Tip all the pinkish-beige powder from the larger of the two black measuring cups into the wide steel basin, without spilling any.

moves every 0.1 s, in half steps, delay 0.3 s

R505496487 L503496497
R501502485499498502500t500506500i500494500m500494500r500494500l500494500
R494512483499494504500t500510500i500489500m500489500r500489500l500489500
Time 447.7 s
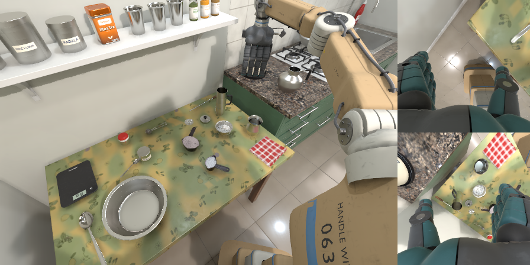C549 R568615473500600500482500402156t500404681i543593684m514593684r486593684l457593684e601554395 L412686219500600500518500598157t500597680i543407683m514407683r486407683l457407683e492619197

R478528474495488507500t500505502i500498501m500498501r500498501l500498501
R460542464491482512500t500500499i500500499m500500499r500500499l500500499
R442558455489476517500t500502498i500497499m500497499r500497499l500497499
R429574450490472522500t500502498i500497499m500497499r500497499l500497499
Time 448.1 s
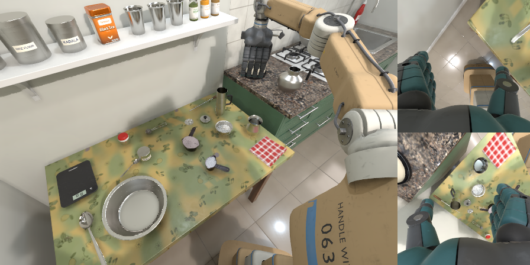C549 R565618471498600498486497401149t500411682i543585684m514585684r486585684l457585684e601556396 L412686219500600500518500598157t500597680i543407683m514407683r486407683l457407683e492619197

R423580445489470524500t500503499i500496500m500496500r500496500l500496500
R425580444491470524500t500502500
R425578439491470524500t500510503i500495501m500495501r500495501l500495501
R428576436493470523500t500502500i500499500m500499500r500499500l500499500
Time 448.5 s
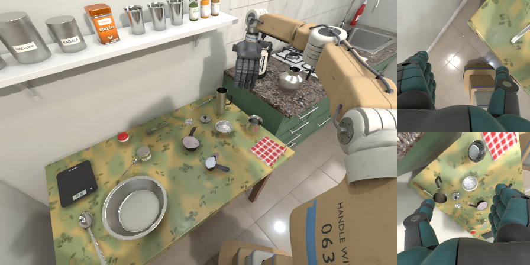C549 R550634462486598488507489401146t500412680i543584683m514584683r486584683l457584683e601566397 L412686219500600500518500598157t500597680i543407683m514407683r486407683l457407683e492619197

R428576432493472525500t500505501i500498500m500498500r500498500l500498500
R429578432494474526500t500497499i500501500m500501500r500501500l500501500
R428578432495474524500t500498499
R423576432497474525500
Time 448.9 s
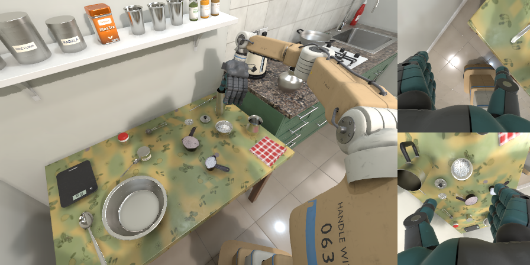C549 R533652449473594477531486406139t500417681i543581684m514581684r486581684l457581684e599581396 L412686219500600500518500598157t500597680i543407683m514407683r486407683l457407683e492619197

R422574430497474525500
R428572430500476523500
R434566432500478523500
R444554438501482520500
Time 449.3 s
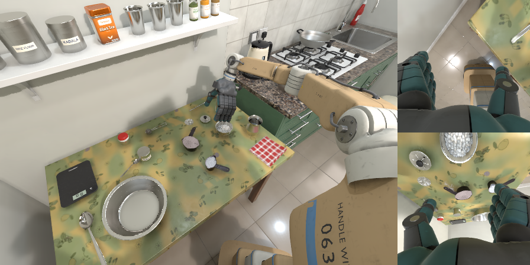C549 R516669435463587467551490415141t500415681i543582684m514582684r486582684l457582684e594597393 L412686219500600500518500598157t500597680i543407683m514407683r486407683l457407683e492619197

R459538450501488515500
R476526467501494509500
R491512484500498504500
hold
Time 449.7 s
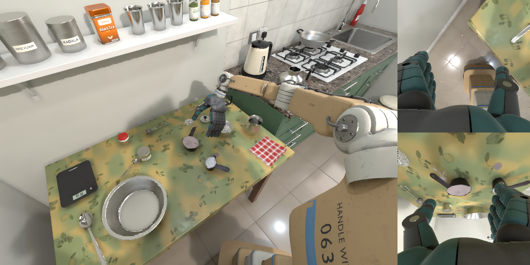C549 R502682422456581461564498423142t500415681i543582684m514582684r486582684l457582684e588609388 L412686219500600500518500598157t500597680i543407683m514407683r486407683l457407683e492620197

hold
hold
hold
hold
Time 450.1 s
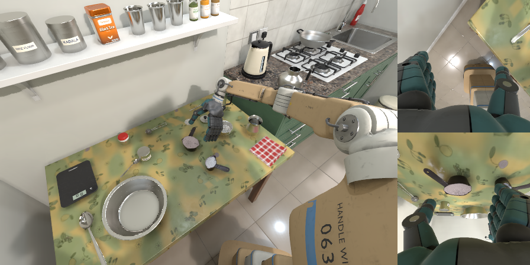C549 R501684420455580461565499424142t500415681i543582684m514582684r486582684l457582684e588611387 L412686219500600500518500598157t500597680i543407683m514407683r486407683l457407683e492620197

R504492495
R506490496
hold
R504494495
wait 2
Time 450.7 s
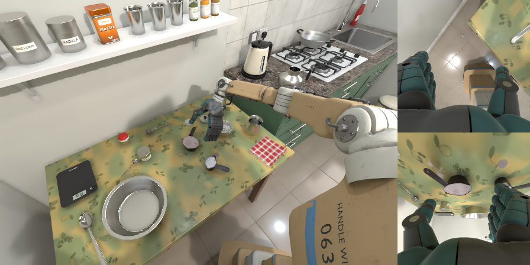C549 R501684420455580461565499424142t500415681i543582684m514582684r486582684l457582684e588610388 L412686219500600500518500598157t500597680i543407683m514407683r486407683l457407683e492619197

R496498499
R489502500
R476514495
R466526489
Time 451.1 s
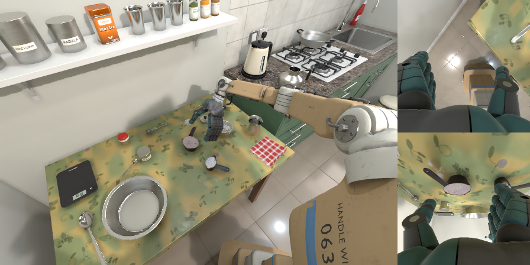C549 R501684420455580461565499424142t500415681i543582684m514582684r486582684l457582684e588610387 L412686219500600500518500598157t500597680i543407683m514407683r486407683l457407683e492619197

R458544480
R461554474
R468554471
R480546475
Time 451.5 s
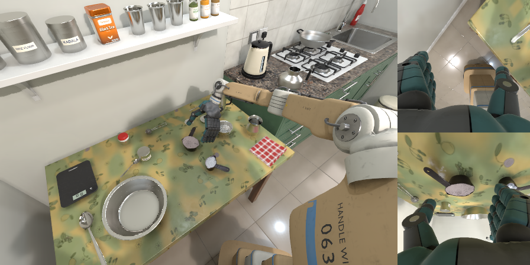C549 R495689419455580461565499424142t500415681i543582684m514582684r486582684l457582684e578614384 L412686219500600500518500598157t500597680i543407683m514407683r486407683l457407683e492619197

R486536480503500499500 L505496498
R489528485
R492518488
R498510489
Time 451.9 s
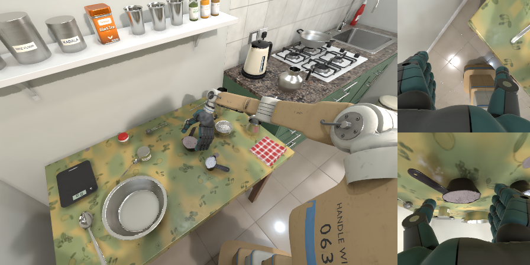C549 R488701415455580460565499424142t500415681i543582684m514582684r486582684l457582684e568618380 L412686219500600500518500598157t500597680i543407683m514407683r486407683l457407683e493620197

hold
R505496493
hold
hold
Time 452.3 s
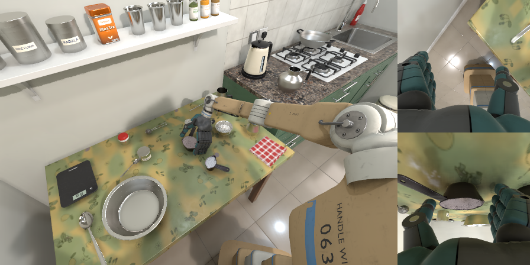C549 R486706413455580461565499424142t500415681i543582684m514582684r486582684l457582684e563619378 L412686219500600500518500598157t500597680i543407683m514407683r486407683l457407683e493620197

Rt500502500i500498500m500498500r500498500l500498500
Rt500508500i500493500m500493500r500493500l500493500
Rt500511500i500489500m500489500r500489500l500489500
Rt500511500i500490500m500490500r500490500l500490500
Rt500511499i500490499m500490499r500490499l500490499
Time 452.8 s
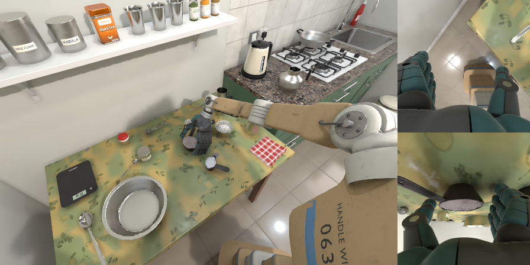C549 R486706413455580461565499424140t500416681i543581684m514581684r486581684l457581684e563619378 L412686219500600500518500598157t500597680i543407683m514407683r486407683l457407683e493620197

Rt500510500i500489500m500489500r500489500l500489500
Rt500502500i500489500m500489500r500489500l500489500
Rt500496500i500488500m500488500r500488500l500488500
Ri500489500m500489500r500489500l500489500
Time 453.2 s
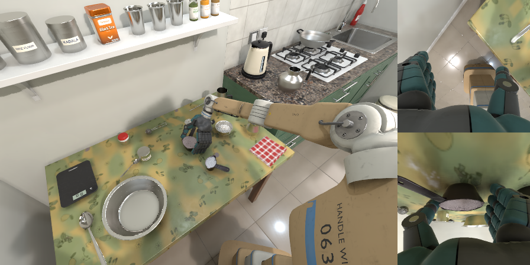C549 R486706413455580461565499424115t500428681i543569684m514569684r486569684l457569684e563619378 L412686219500600500518500598157t500597680i543407683m514407683r486407683l457407683e493620197

Ri500489500m500489500r500489500l500489500
Ri500488500m500488500r500488500l500488500
Ri500488500m500502500r500488500l500488500
Ri500488500r500488500l500488500
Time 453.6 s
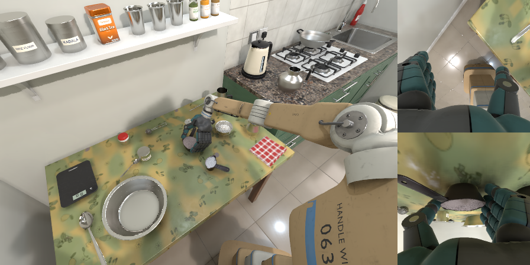C549 R486706413455580461565499424103t500427681i543556684m514556684r486556684l457556684e563619378 L412686219500600500518500598157t500597680i543407683m514407683r486407683l457407683e493620197

Ri500494500m500500499r500500499l500494500
Rt500510501i500498499m500498499r500498499l500497499
Rt500520502i500495499m500495499r500495499l500494499
Rt500528502i500492499m500492499r500492499l500491499
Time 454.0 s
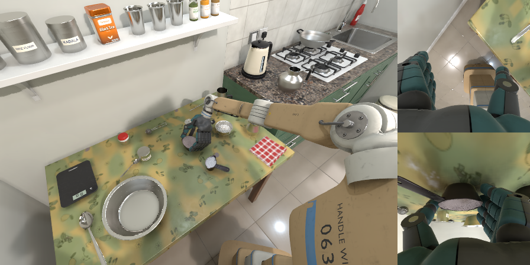C549 R486706413456581461565499424098t500424680i543548684m514548684r486548684l457548684e563619378 L412686219500600500518500598157t500597680i543407683m514407683r486407683l457407683e493620197

Rt500525501i500491499m500491499r500491499
Rt500525501i500489499m500489499r500489499l500489499
Ri500488499m500488499r500488499
hold
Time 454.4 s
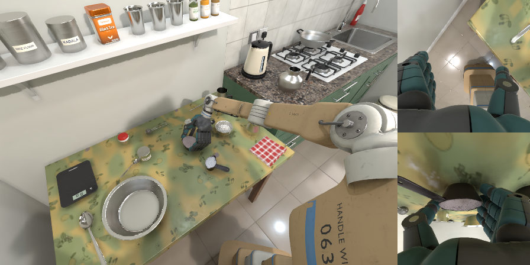C549 R486706413456581461565499424093t500429681i543548683m514548683r486548683l457548683e563619378 L412686219500600500518500598157t500597680i543407683m514407683r486407683l457407683e493620197

Rt500524500l500488499
hold
hold
hold
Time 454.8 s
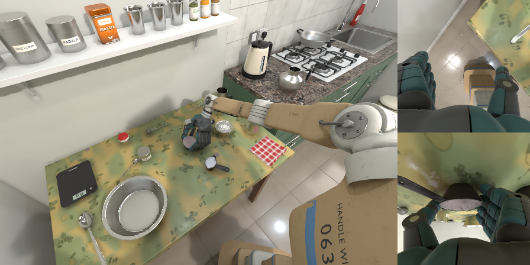C549 R486706413456581461565499424091t500430681i543547684m514547684r486547684l457547684e563619378 L412686219500600500518500598157t500597680i543407683m514407683r486407683l457407683e493620197

hold
hold
hold
hold
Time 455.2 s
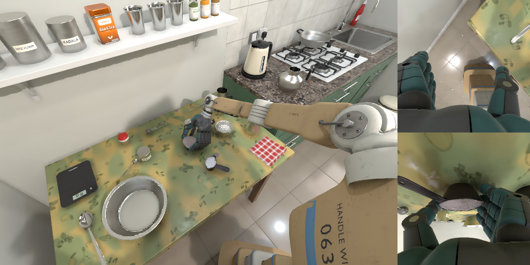C549 R486706413456581461565499424091t500431681i543547684m514547684r486547684l457547684e563619378 L412686219500600500518500598157t500597680i543407683m514407683r486407683l457407683e493620197

hold
hold
hold
hold
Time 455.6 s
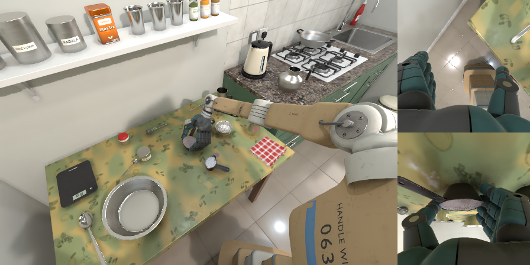C549 R486706413456581461565499424091t500431680i543547684m514547684r486547684l457547684e563619378 L412686219500600500518500598157t500597680i543407683m514407683r486407683l457407683e493620197

hold
hold
hold
hold
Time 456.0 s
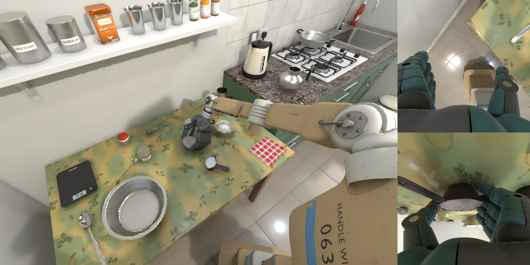C549 R486706413456581461565499424091t500431680i543547684m514547684r486547684l457547684e563619378 L412686219500600500518500598157t500597680i543407683m514407683r486407683l457407683e493620197

hold
hold
hold
hold
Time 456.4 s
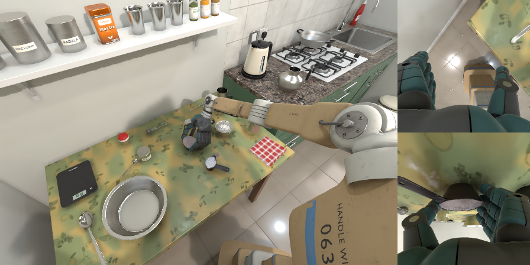C549 R486706413456581461565499424091t500431680i543547684m514547684r486547684l457547684e563619378 L412686219500600500518500598157t500597680i543407683m514407683r486407683l457407683e493620197

R504486495
R504474495
R502456494
R497440490
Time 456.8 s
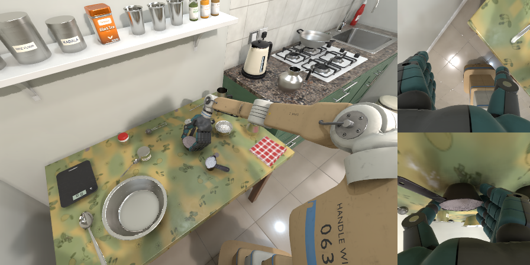C549 R486705413456581461565499424091t500431680i543547684m514547684r486547684l457547684e564619378 L412686219500600500518500598157t500597680i543407683m514407683r486407683l457407683e493620197

R491422479501504503500
R482412463499508502500t500524499i500487498m500487498r500487498l500487498
R470422444499512502500
R456438425499516502500
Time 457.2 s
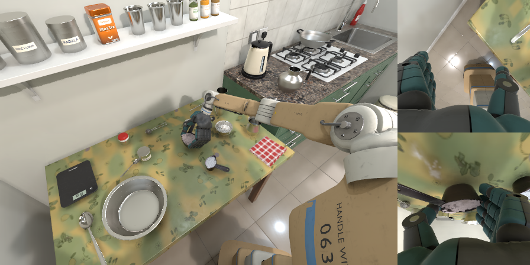C549 R485694411455581462564500423088t500432681i543546684m514546684r486546684l457546684e575619381 L412686219500600500518500598157t500597680i543407683m514407683r486407683l457407683e493620197

R451458411497518501500
R448472405497518501500
R445482402499518502500
R445486402499516502500
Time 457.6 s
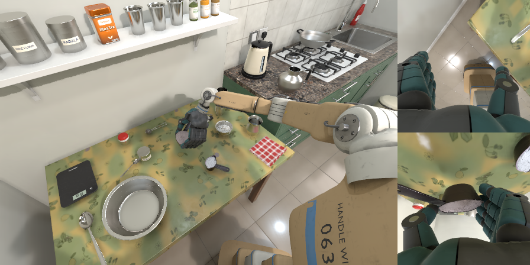C549 R476682397451581468554500416087t500433680i543546684m514546684r486546684l457545684e584620382 L412686219500600500518500598157t500597680i543407683m514407683r486407683l457407683e492619197

R447488403499514502500
R447492403499514502500
R446498405499512502500
R447500403497512501500
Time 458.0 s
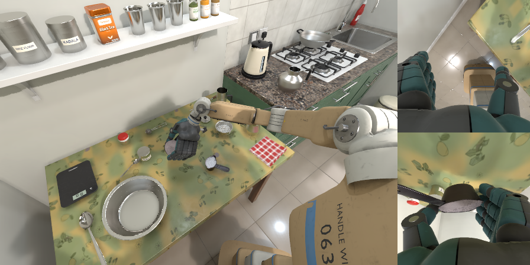C549 R464680377447581474543500410087t500433680i543545684m514546684r486545684l457545684e581630373 L412686219500600500518500598157t500597680i543407683m514407683r486407683l457407683e493620197

R451500404498510499500
R452498407500510500500
R452498411502508501500
R455498415500508500500
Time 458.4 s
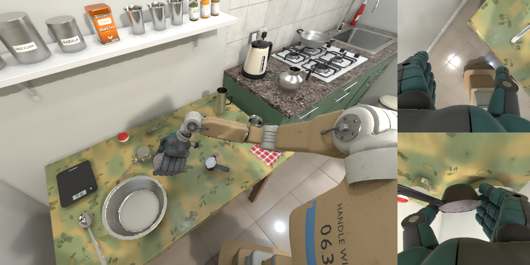C549 R453681356444580479535499406087t500433680i543545684m514546684r486545684l457545684e571641358 L412686219500600500518500598157t500597680i543407683m514407683r486407683l457407683e493620197

R465498429500506500500
R474498445500504500500
R482498463
R488496474499502502500
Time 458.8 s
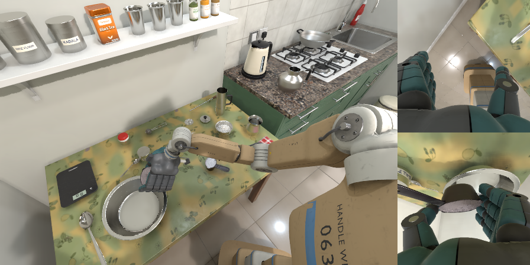C549 R443681339443580483529500404087t500433680i543545684m514545684r486545684l457545684e561647342 L412686219500600500518500598157t500597680i543407683m514407683r486407683l457407683e493620197

R497496486
R500496494
hold
hold
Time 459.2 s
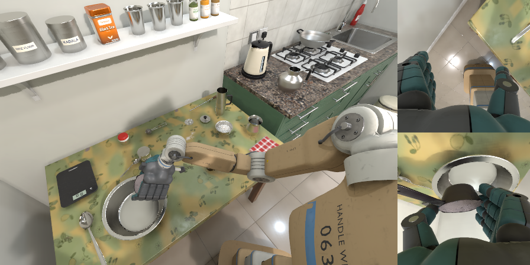C549 R439682333443580483527500404087t500433680i543545684m514545684r486545684l457545684e558648336 L412686219500600500518500598157t500597680i543407683m514407683r486407683l457407683e493620197

hold
hold
R502496501
R501498503
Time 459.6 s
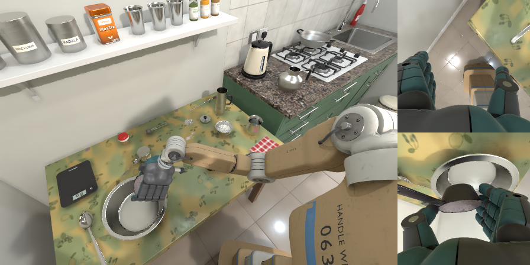C549 R439682333442580483527499404087t500433680i543545684m514545684r486545684l457545684e558648336 L412686219500600500518500598157t500597680i543407683m514407683r486407683l457407683e493620197

hold
hold
R503494499
hold
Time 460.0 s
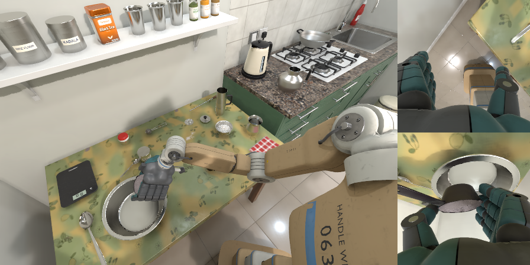C549 R439682334443580483527499404087t500432680i543545684m514545684r486545684l457545684e558648336 L412686219500600500518500598157t500597680i543407683m514407683r486407683l457407683e493620197

hold
hold
hold
hold
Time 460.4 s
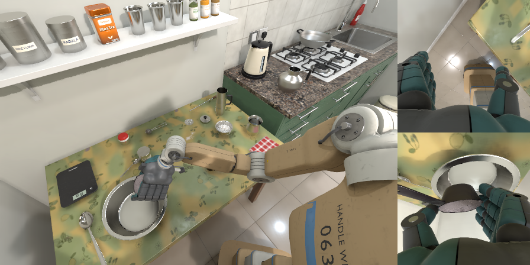C549 R439682334442580483527499404087t500432680i543545684m514545684r486545684l457545684e558648336 L412686219500600500518500598157t500597680i543407683m514407683r486407683l457407683e493620197

hold
hold
hold
hold
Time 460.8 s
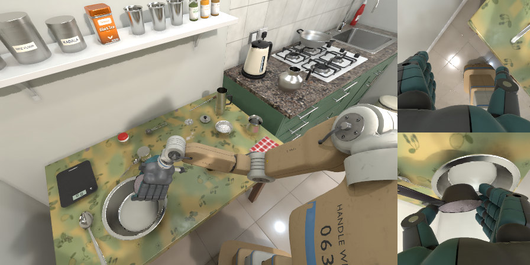C549 R439682334442580483527499404087t500432680i543545684m514545684r486545684l457545684e558648336 L412686219500600500518500598157t500597680i543407683m514407683r486407683l457407683e493620197

hold
hold
hold
hold
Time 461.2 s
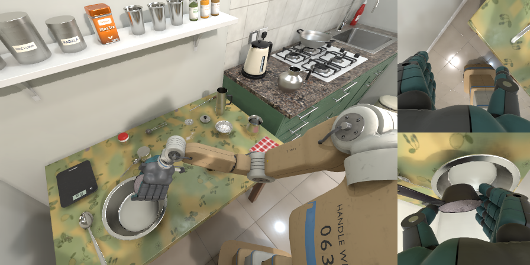C549 R439682334442580483527499404087t500432680i543545684m514545684r486545684l457545684e558648336 L412686219500600500518500598157t500597680i543407683m514407683r486407683l457407683e493620197

hold
hold
hold
hold
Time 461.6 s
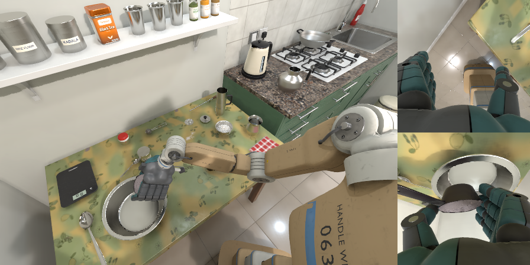C549 R439682334442580483527499404087t500432680i543545684m514545684r486545684l457545684e558648336 L412686219500600500518500598157t500597680i543407683m514407683r486407683l457407683e493620197

hold
hold
hold
hold
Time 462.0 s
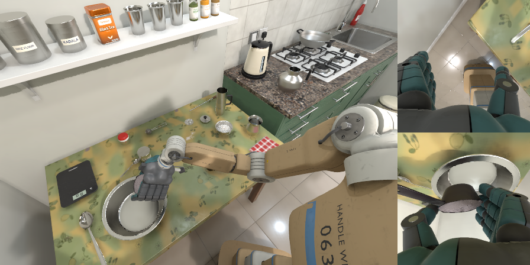C549 R439682334442580483527499404087t500432680i543545684m514545684r486545684l457545684e558648336 L412686219500600500518500598157t500597680i543407683m514407683r486407683l457407683e493620197

hold
hold
hold
hold
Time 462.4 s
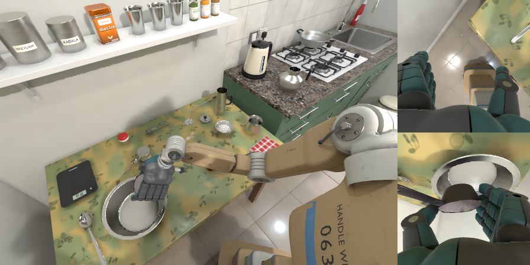C549 R439682334442580483527499404087t500432680i543545684m514545684r486545684l457545684e558648336 L412686219500600500518500598157t500597680i543407683m514407683r486407683l457407683e493620197

hold
hold
hold
hold
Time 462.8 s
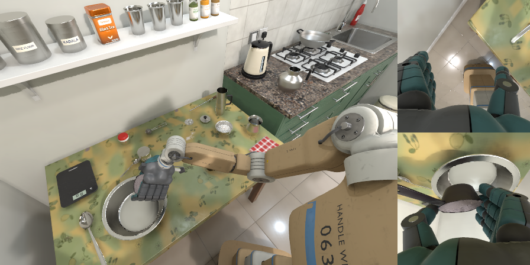C549 R439682334442580483527499404087t500432680i543545684m514545684r486545684l457545684e558648336 L412686219500600500518500598157t500597680i543407683m514407683r486407683l457407683e493620197

hold
hold
hold
hold
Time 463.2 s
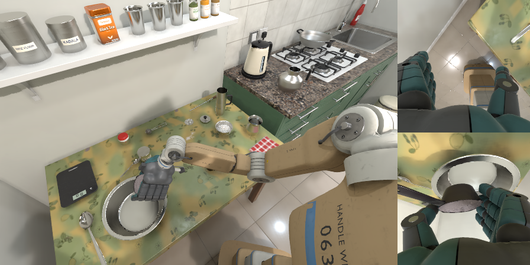C549 R439682334442580483527499404087t500432680i543545684m514545684r486545684l457545684e558648336 L412686219500600500518500598157t500597680i543407683m514407683r486407683l457407683e493620197

hold
hold
hold
hold
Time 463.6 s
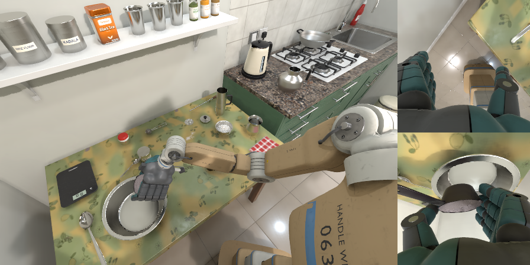C549 R439682334442580483527499404087t500432680i543545684m514545684r486545684l457545684e558648336 L412686219500600500518500598157t500597680i543407683m514407683r486407683l457407683e493620197

hold
hold
hold
hold
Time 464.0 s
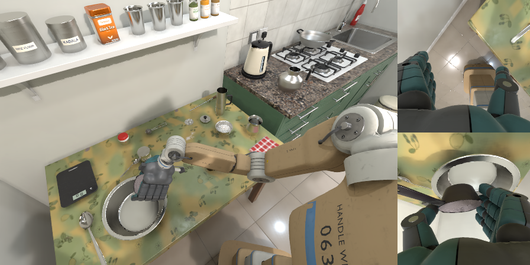C549 R439682334442580483527499404087t500432680i543545684m514545684r486545684l457545684e558648336 L412686219500600500518500598157t500597680i543407683m514407683r486407683l457407683e493620197

hold
hold
hold
hold
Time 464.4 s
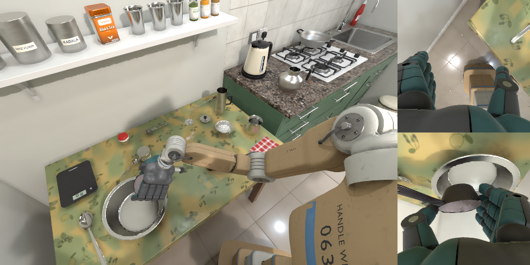C549 R439682334442580483527499404087t500432680i543545684m514545684r486545684l457545684e558648336 L412686219500600500518500598157t500597680i543407683m514407683r486407683l457407683e493620197

hold
R503494499499502497500
R501492498497506492500
R501492498492510488500
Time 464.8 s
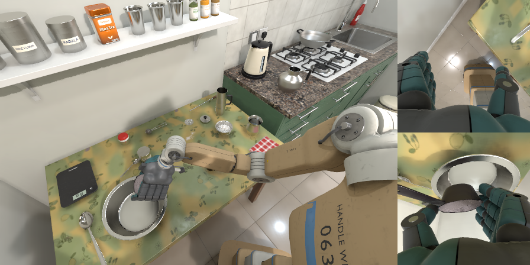C549 R439682334442580483527499404087t500432680i543545684m514545684r486545684l457545684e558648336 L412686219500600500518500598157t500597680i543407683m514407683r486407683l457407683e493620197

R502490494487514482500
R509492488486518475500
R510492480483524472500
R513496471482528468500
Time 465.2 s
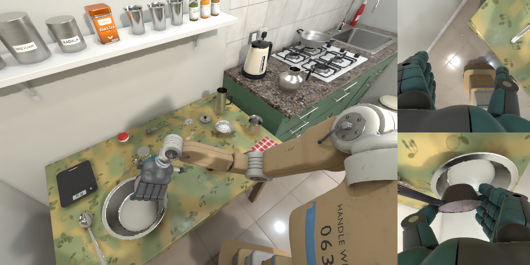C549 R439681333448584482520492402087t500432680i543545684m514545684r486545684l457545684e554646337 L412686219500600500518500598157t500597680i543407683m514407683r486407683l457407683e493620197

R515494465481530465500
R515494461481530465500
R514494458483532466500
R510494457482532468500
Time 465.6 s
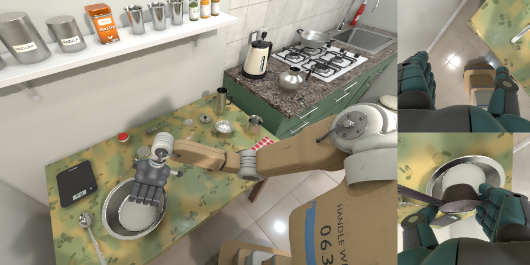C549 R442681328465591479497476403087t500432680i543545684m514545684r486545684l457545684e546642335 L412686219500600500518500598157t500597680i543407683m514407683r486407683l457407683e493620197

R507494453482532468500
R504494456482530468500
R501492458480530469500
R498492461480532469500
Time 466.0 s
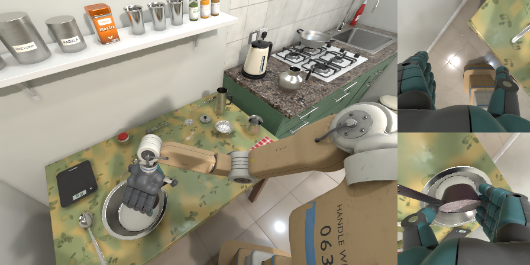C549 R444681319482595473467468411087t500432680i543545684m514545684r486545684l457545684e537638330 L412686219500600500518500598157t500597680i543407683m514407683r486407683l457407683e493620197

R496490464479532471500
R492490469477532472500
R490494477476532474500
R489494483476528478500
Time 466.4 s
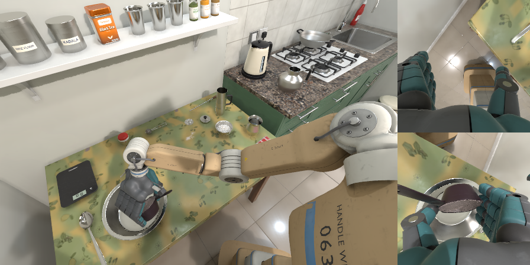C549 R443680310496592462440467427087t500432680i543545684m514545684r486545684l457545684e528632329 L412686219500600500518500598157t500597680i543407683m514407683r486407683l457407683e493620197

R489494489477526481500
R490494498479526483500
R489494502478526485500
R489494506476526489500
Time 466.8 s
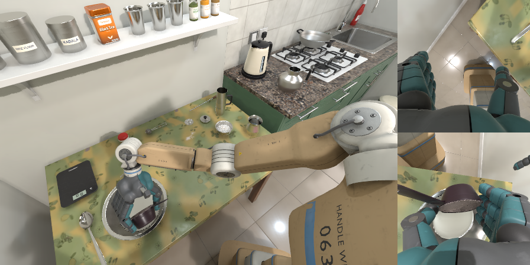C549 R440680305503584446420470448087t500432680i543545684m514545684r486545684l457545684e522625331 L412686219500600500518500598157t500597680i543407683m514407683r486407683l457407683e493620197

R490494509476526491500
R492496510475528493500
R492494510474528494500
R494496511474528496500
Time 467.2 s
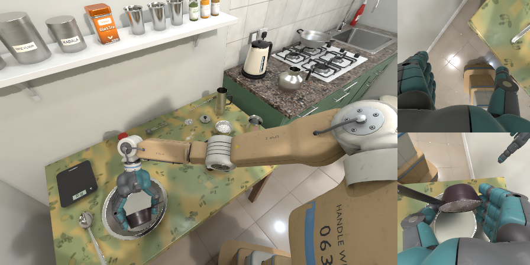C549 R437680306499574432409472470087t500432680i543545684m514545684r486545684l457545684e519620335 L412686219500600500518500598157t500597680i543407683m514407683r486407683l457407683e493620197

R494496511473528498500
R496494511472528500500
R498492510473528503500
R500492511473528503500
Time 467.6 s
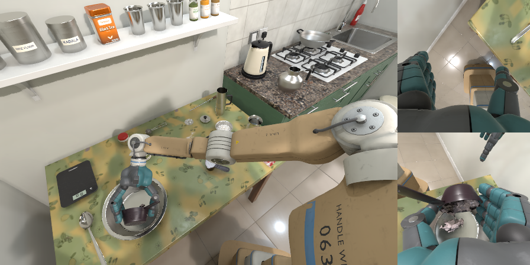C549 R433680308487559420404472495087t500432680i543545684m514545684r486545684l457545684e521619339 L412686219500600500518500598157t500597680i543407683m514407683r486407683l457407683e493620197

R501490513473526505500
R502490516472526506500
R506490517469528508500
R507490520467528509500
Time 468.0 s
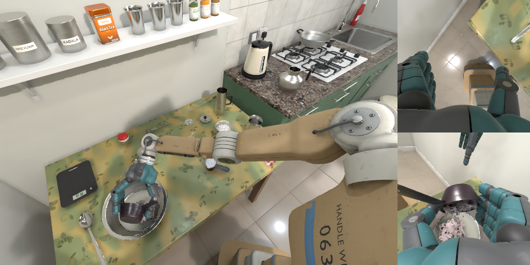C549 R431679311469542415406472520087t500432680i543545684m514545684r486545684l457545684e528625342 L412686219500600500518500598157t500597680i543407683m514407683r486407683l457407683e493620197

R510488523465528512500
R512486524465528514500
R514486520466526515500
R512486513471520515500
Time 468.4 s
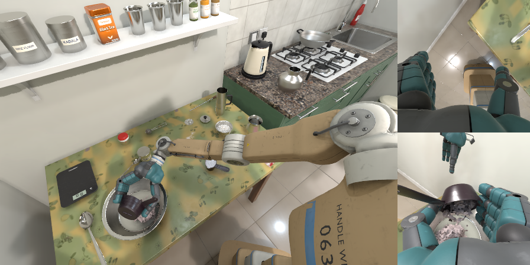C549 R431677316450519416415474545087t500432680i543545684m514545684r486545684l457545684e537632344 L412686219500600500518500598157t500597680i543407683m514407683r486407683l457407683e493620197

R510488508476516512500
R508488501484510509500
R509490499492506505500
hold
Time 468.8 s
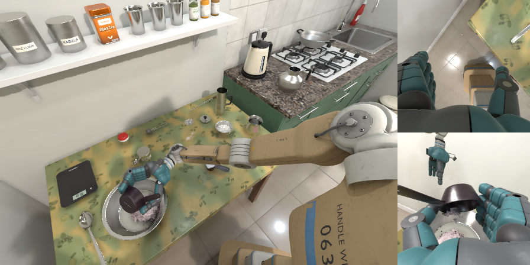C549 R432675321436495423426477563087t500432680i543545684m514545684r486545684l457545684e541636343 L412686219500600500518500598157t500597680i543407683m514407683r486407683l457407683e493620197

hold
hold
R504494495498500499500
hold
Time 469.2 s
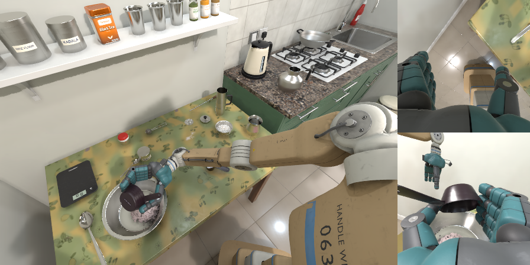C549 R433675321434491425428478566087t500432680i543545684m514545684r486545684l457545684e542637342 L412686219500600500518500598157t500597680i543407683m514407683r486407683l457407683e493620197

hold
hold
hold
hold
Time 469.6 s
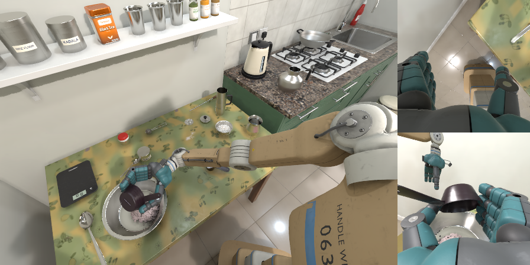C549 R433675321434490425428479566087t500432680i543545684m514545684r486545684l457545684e541637342 L412686219500600500518500598157t500597680i543407683m514407683r486407683l457407683e493620197

R509492499505500504500
R512492502509498505500
R517494506516496508500
R519494512523494513500
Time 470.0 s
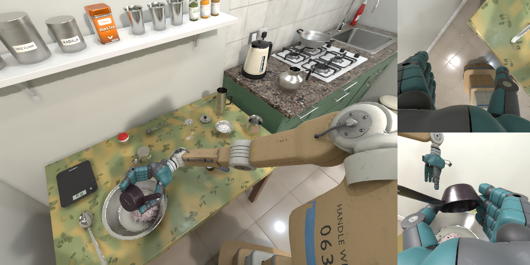C549 R433675321434490425428477566087t500432680i543545684m514545684r486545684l457545684e542637342 L412686219500600500518500598157t500597680i543407683m514407683r486407683l457407683e493620197

R524496520532492518500
R528496528539488521500
R533496536544486525500
R536496541545484528500
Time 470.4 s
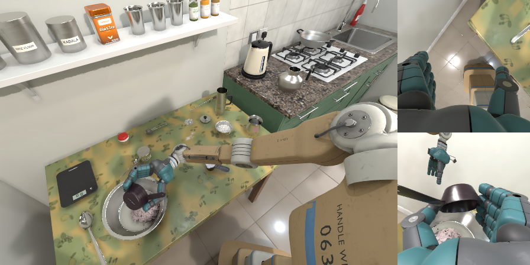C549 R436675325438497421429460558087t500432680i543545684m514545684r486545684l457545684e544636346 L412686219500600500518500598157t500597680i543407683m514407683r486407683l457407683e493620197

R537496548543484527500
R538496553543484527500
R540500554543482527500
R540502552542480529500
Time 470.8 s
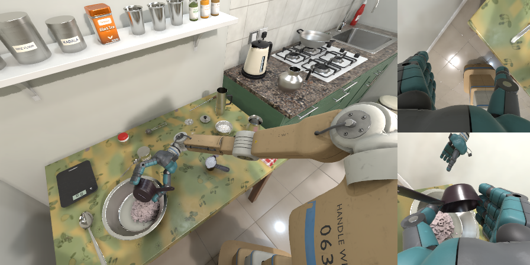C549 R443676334446512417435432532087t500432680i543545684m514545684r486545684l457545684e546633353 L412686219500600500518500598157t500597680i543407683m514407683r486407683l457407683e493620197

R540504552540480530500
R542506552540480530500
R546506558540480530500
R547500563540480530500
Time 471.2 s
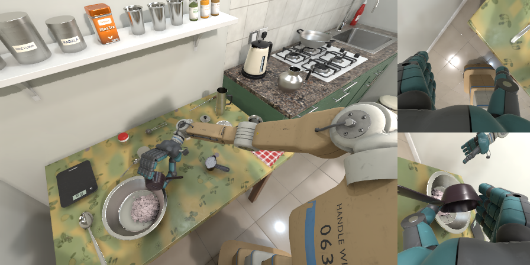C549 R451678346453528416450413499087t500432680i543545684m514545684r486545684l457545684e548629361 L412686219500600500518500598157t500597680i543407683m514407683r486407683l457407683e493620197

R548498565539478528500
R546496565539476528500
R542500565539476528500
R542504565541476528500
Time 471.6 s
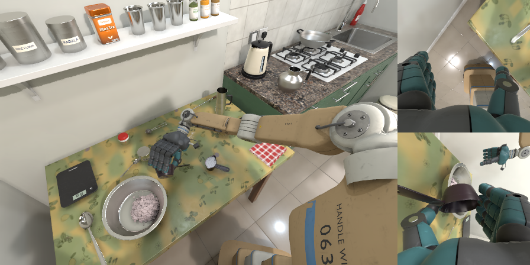C549 R460680361458542419473410467087t500432680i543545684m514545684r486545684l457545684e553625367 L412686219500600500518500598157t500597680i543407683m514407683r486407683l457407683e493620197

R539510562539476528500
R537514561539476528500
R536512563538476529500
R538506568538474529500
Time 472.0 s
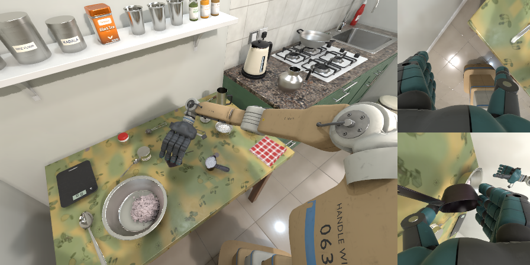C549 R468682376462556427501421439087t500432680i543545684m514545684r486545684l457545684e556621373 L412686219500600500518500598157t500597680i543407683m514407683r486407683l457407683e493620197

R541500571539474528500
R542494576539474526500
R543494578539472526500
R539500577538472525500
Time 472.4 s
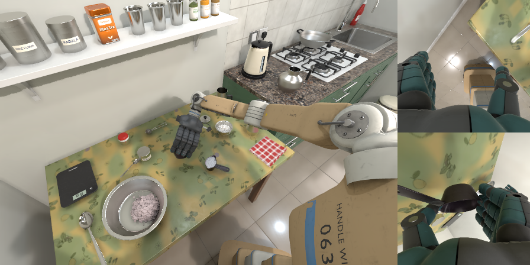C549 R476685391462567436530444423087t500432680i543545684m514545684r486545684l457545684e560618378 L412686219500600500518500598157t500597680i543407683m514407683r486407683l457407683e493620197

R532522563538476525500
R523542547536480522500
R518558526530484518500
R512558513523490513500
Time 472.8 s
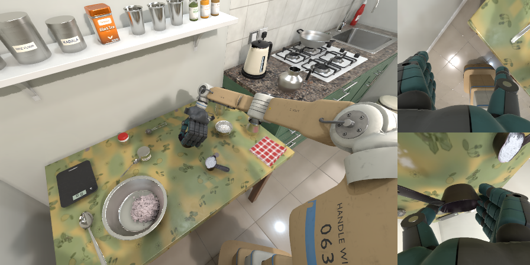C549 R483687408460576448554474420087t500432680i543545684m514545684r486545684l457545684e563614381 L412686219500600500518500598157t500597680i543407683m514407683r486407683l457407683e493620197

R507548503516494508500
R508532497511496504500
R507518494507498503500
R508510495506498502500
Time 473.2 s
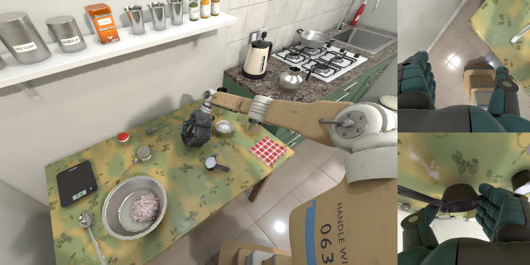C549 R486700414456579458564494423087t500432680i543545684m514545684r486545684l457545684e562616379 L412686219500600500518500598157t500597680i543407683m514407683r486407683l457407683e493620197

R505504493504500501500
R504502491504500500500
hold
hold
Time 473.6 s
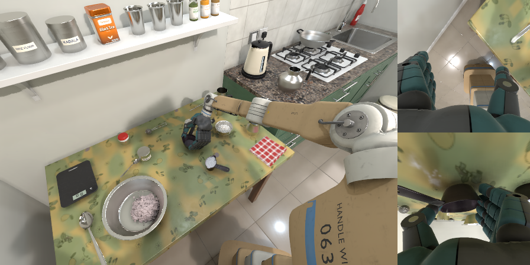C549 R486705414455580460565498424087t500432680i543545684m514545684r486545684l457545684e561617378 L412686219500600500518500598157t500597680i543407683m514407683r486407683l457407683e493620197

hold
Rt500513501i500493499m500493499r500493499l500493499
Rt500501500i500501500m500501500r500501500l500501500
Rt500499500
Rt500499500i500502500m500502500r500502500l500502500
Rt500499500i500502500m500502500r500502500l500502500
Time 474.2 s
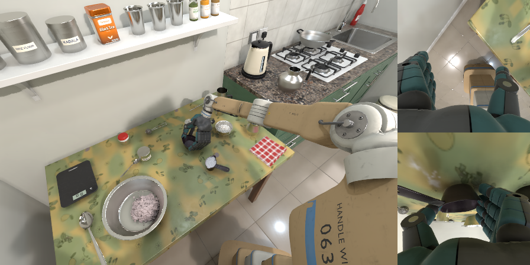C549 R486705414456580461565499424088t500431680i543546684m514546684r486546684l457545684e562618378 L412686219500600500518500598157t500597680i543407683m514407683r486407683l457407683e493620197

Rt500498500i500502500m500502500r500502500l500502500
Rt500493501i500512500m500513500r500513500l500512500
Rt500488501i500521500m500525499r500522499l500521500
Rt500486501i500524500m500530499r500527499l500524500
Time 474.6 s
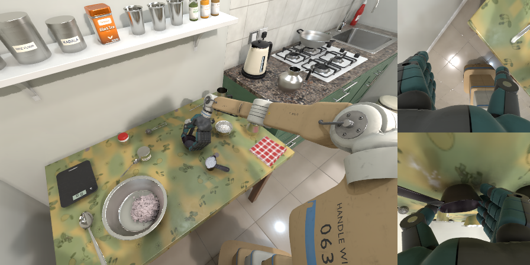C549 R486705414455580461565499424095t500428679i543549684m514549684r486549684l457549684e562618378 L412686219500600500518500598157t500597680i543407683m514407683r486407683l457407683e493620197

Rt500488500i500518499m500520499r500519499l500518499
Rt500494500i500509500m500510500l500509500
Rt500499500i500503500m500503500r500503500l500503500
R506488496t500503500
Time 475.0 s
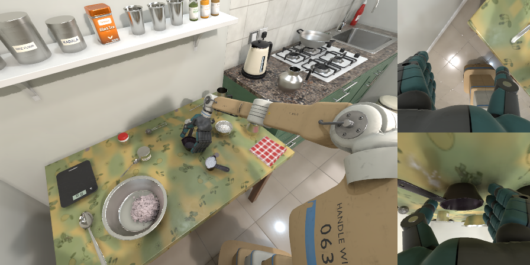C549 R486705414455580461565499424132t500416680i543573684m514573684r486573684l457573684e562618378 L412686219500600500518500598157t500597680i543407683m514407683r486407683l457407683e493620197

R510478497t500505500
R518460505t500505500
R527438514t500505500
R534418524
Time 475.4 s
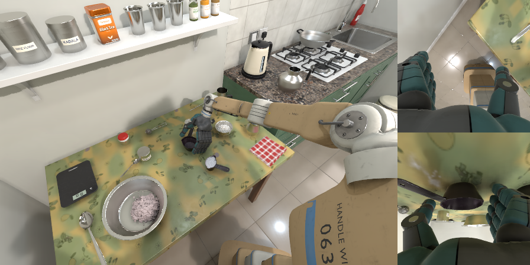C549 R486704414455580461565499424135t500416680i543576683m514576683r486576683l457576683e564618379 L412686219500600500518500598157t500597680i543407683m514407683r486407683l457407683e493620197

R543406527499500502500
R544406530
R541414528
R530434522
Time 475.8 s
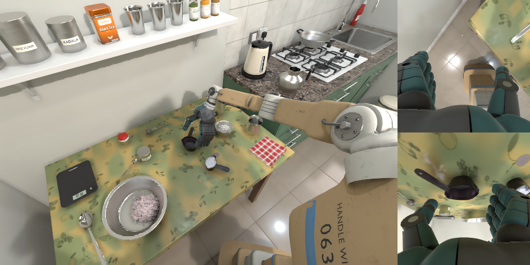C549 R493689419455581461565499424130t500420680i543576683m514576683r486576683l457576683e578614385 L412686219500600500518500598157t500597680i543407683m514407683r486407683l457407683e493620197

R522454515
R513474505
hold
R503494497
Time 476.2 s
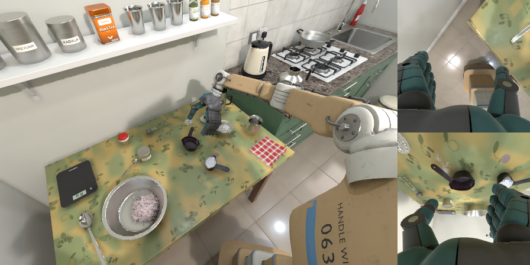C549 R499675424455580461565499424130t500421680i543576683m514576683r486576683l457576683e585606390 L412686219500600500518500598157t500597680i543407683m514407683r486407683l457407683e492619197

R503494497
hold
hold
hold
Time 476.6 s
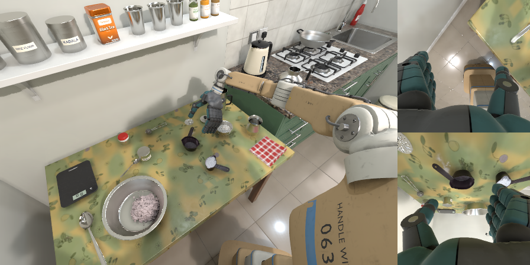C549 R500674425455580461565499424130t500421680i543576683m514576683r486576683l457576683e586605390 L412686219500600500518500598157t500597680i543407683m514407683r486407683l457407683e492619197

hold
hold
hold
hold
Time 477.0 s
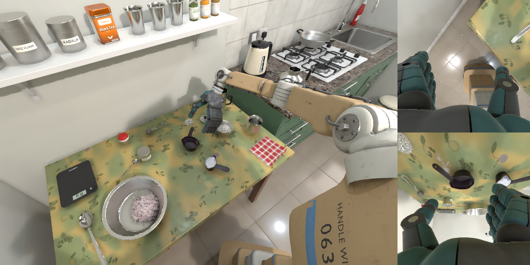C549 R500674425455580461565499424130t500421680i543576683m514576683r486576683l457576683e586605390 L412686219500600500518500598157t500597680i543407683m514407683r486407683l457407683e492619197

hold
hold
hold
hold
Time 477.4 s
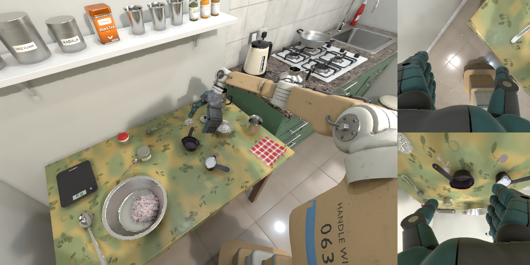C549 R500674425455580461565499424130t500421680i543576683m514576683r486576683l457576683e586605390 L412686219500600500518500598157t500597680i543407683m514407683r486407683l457407683e492619197

done
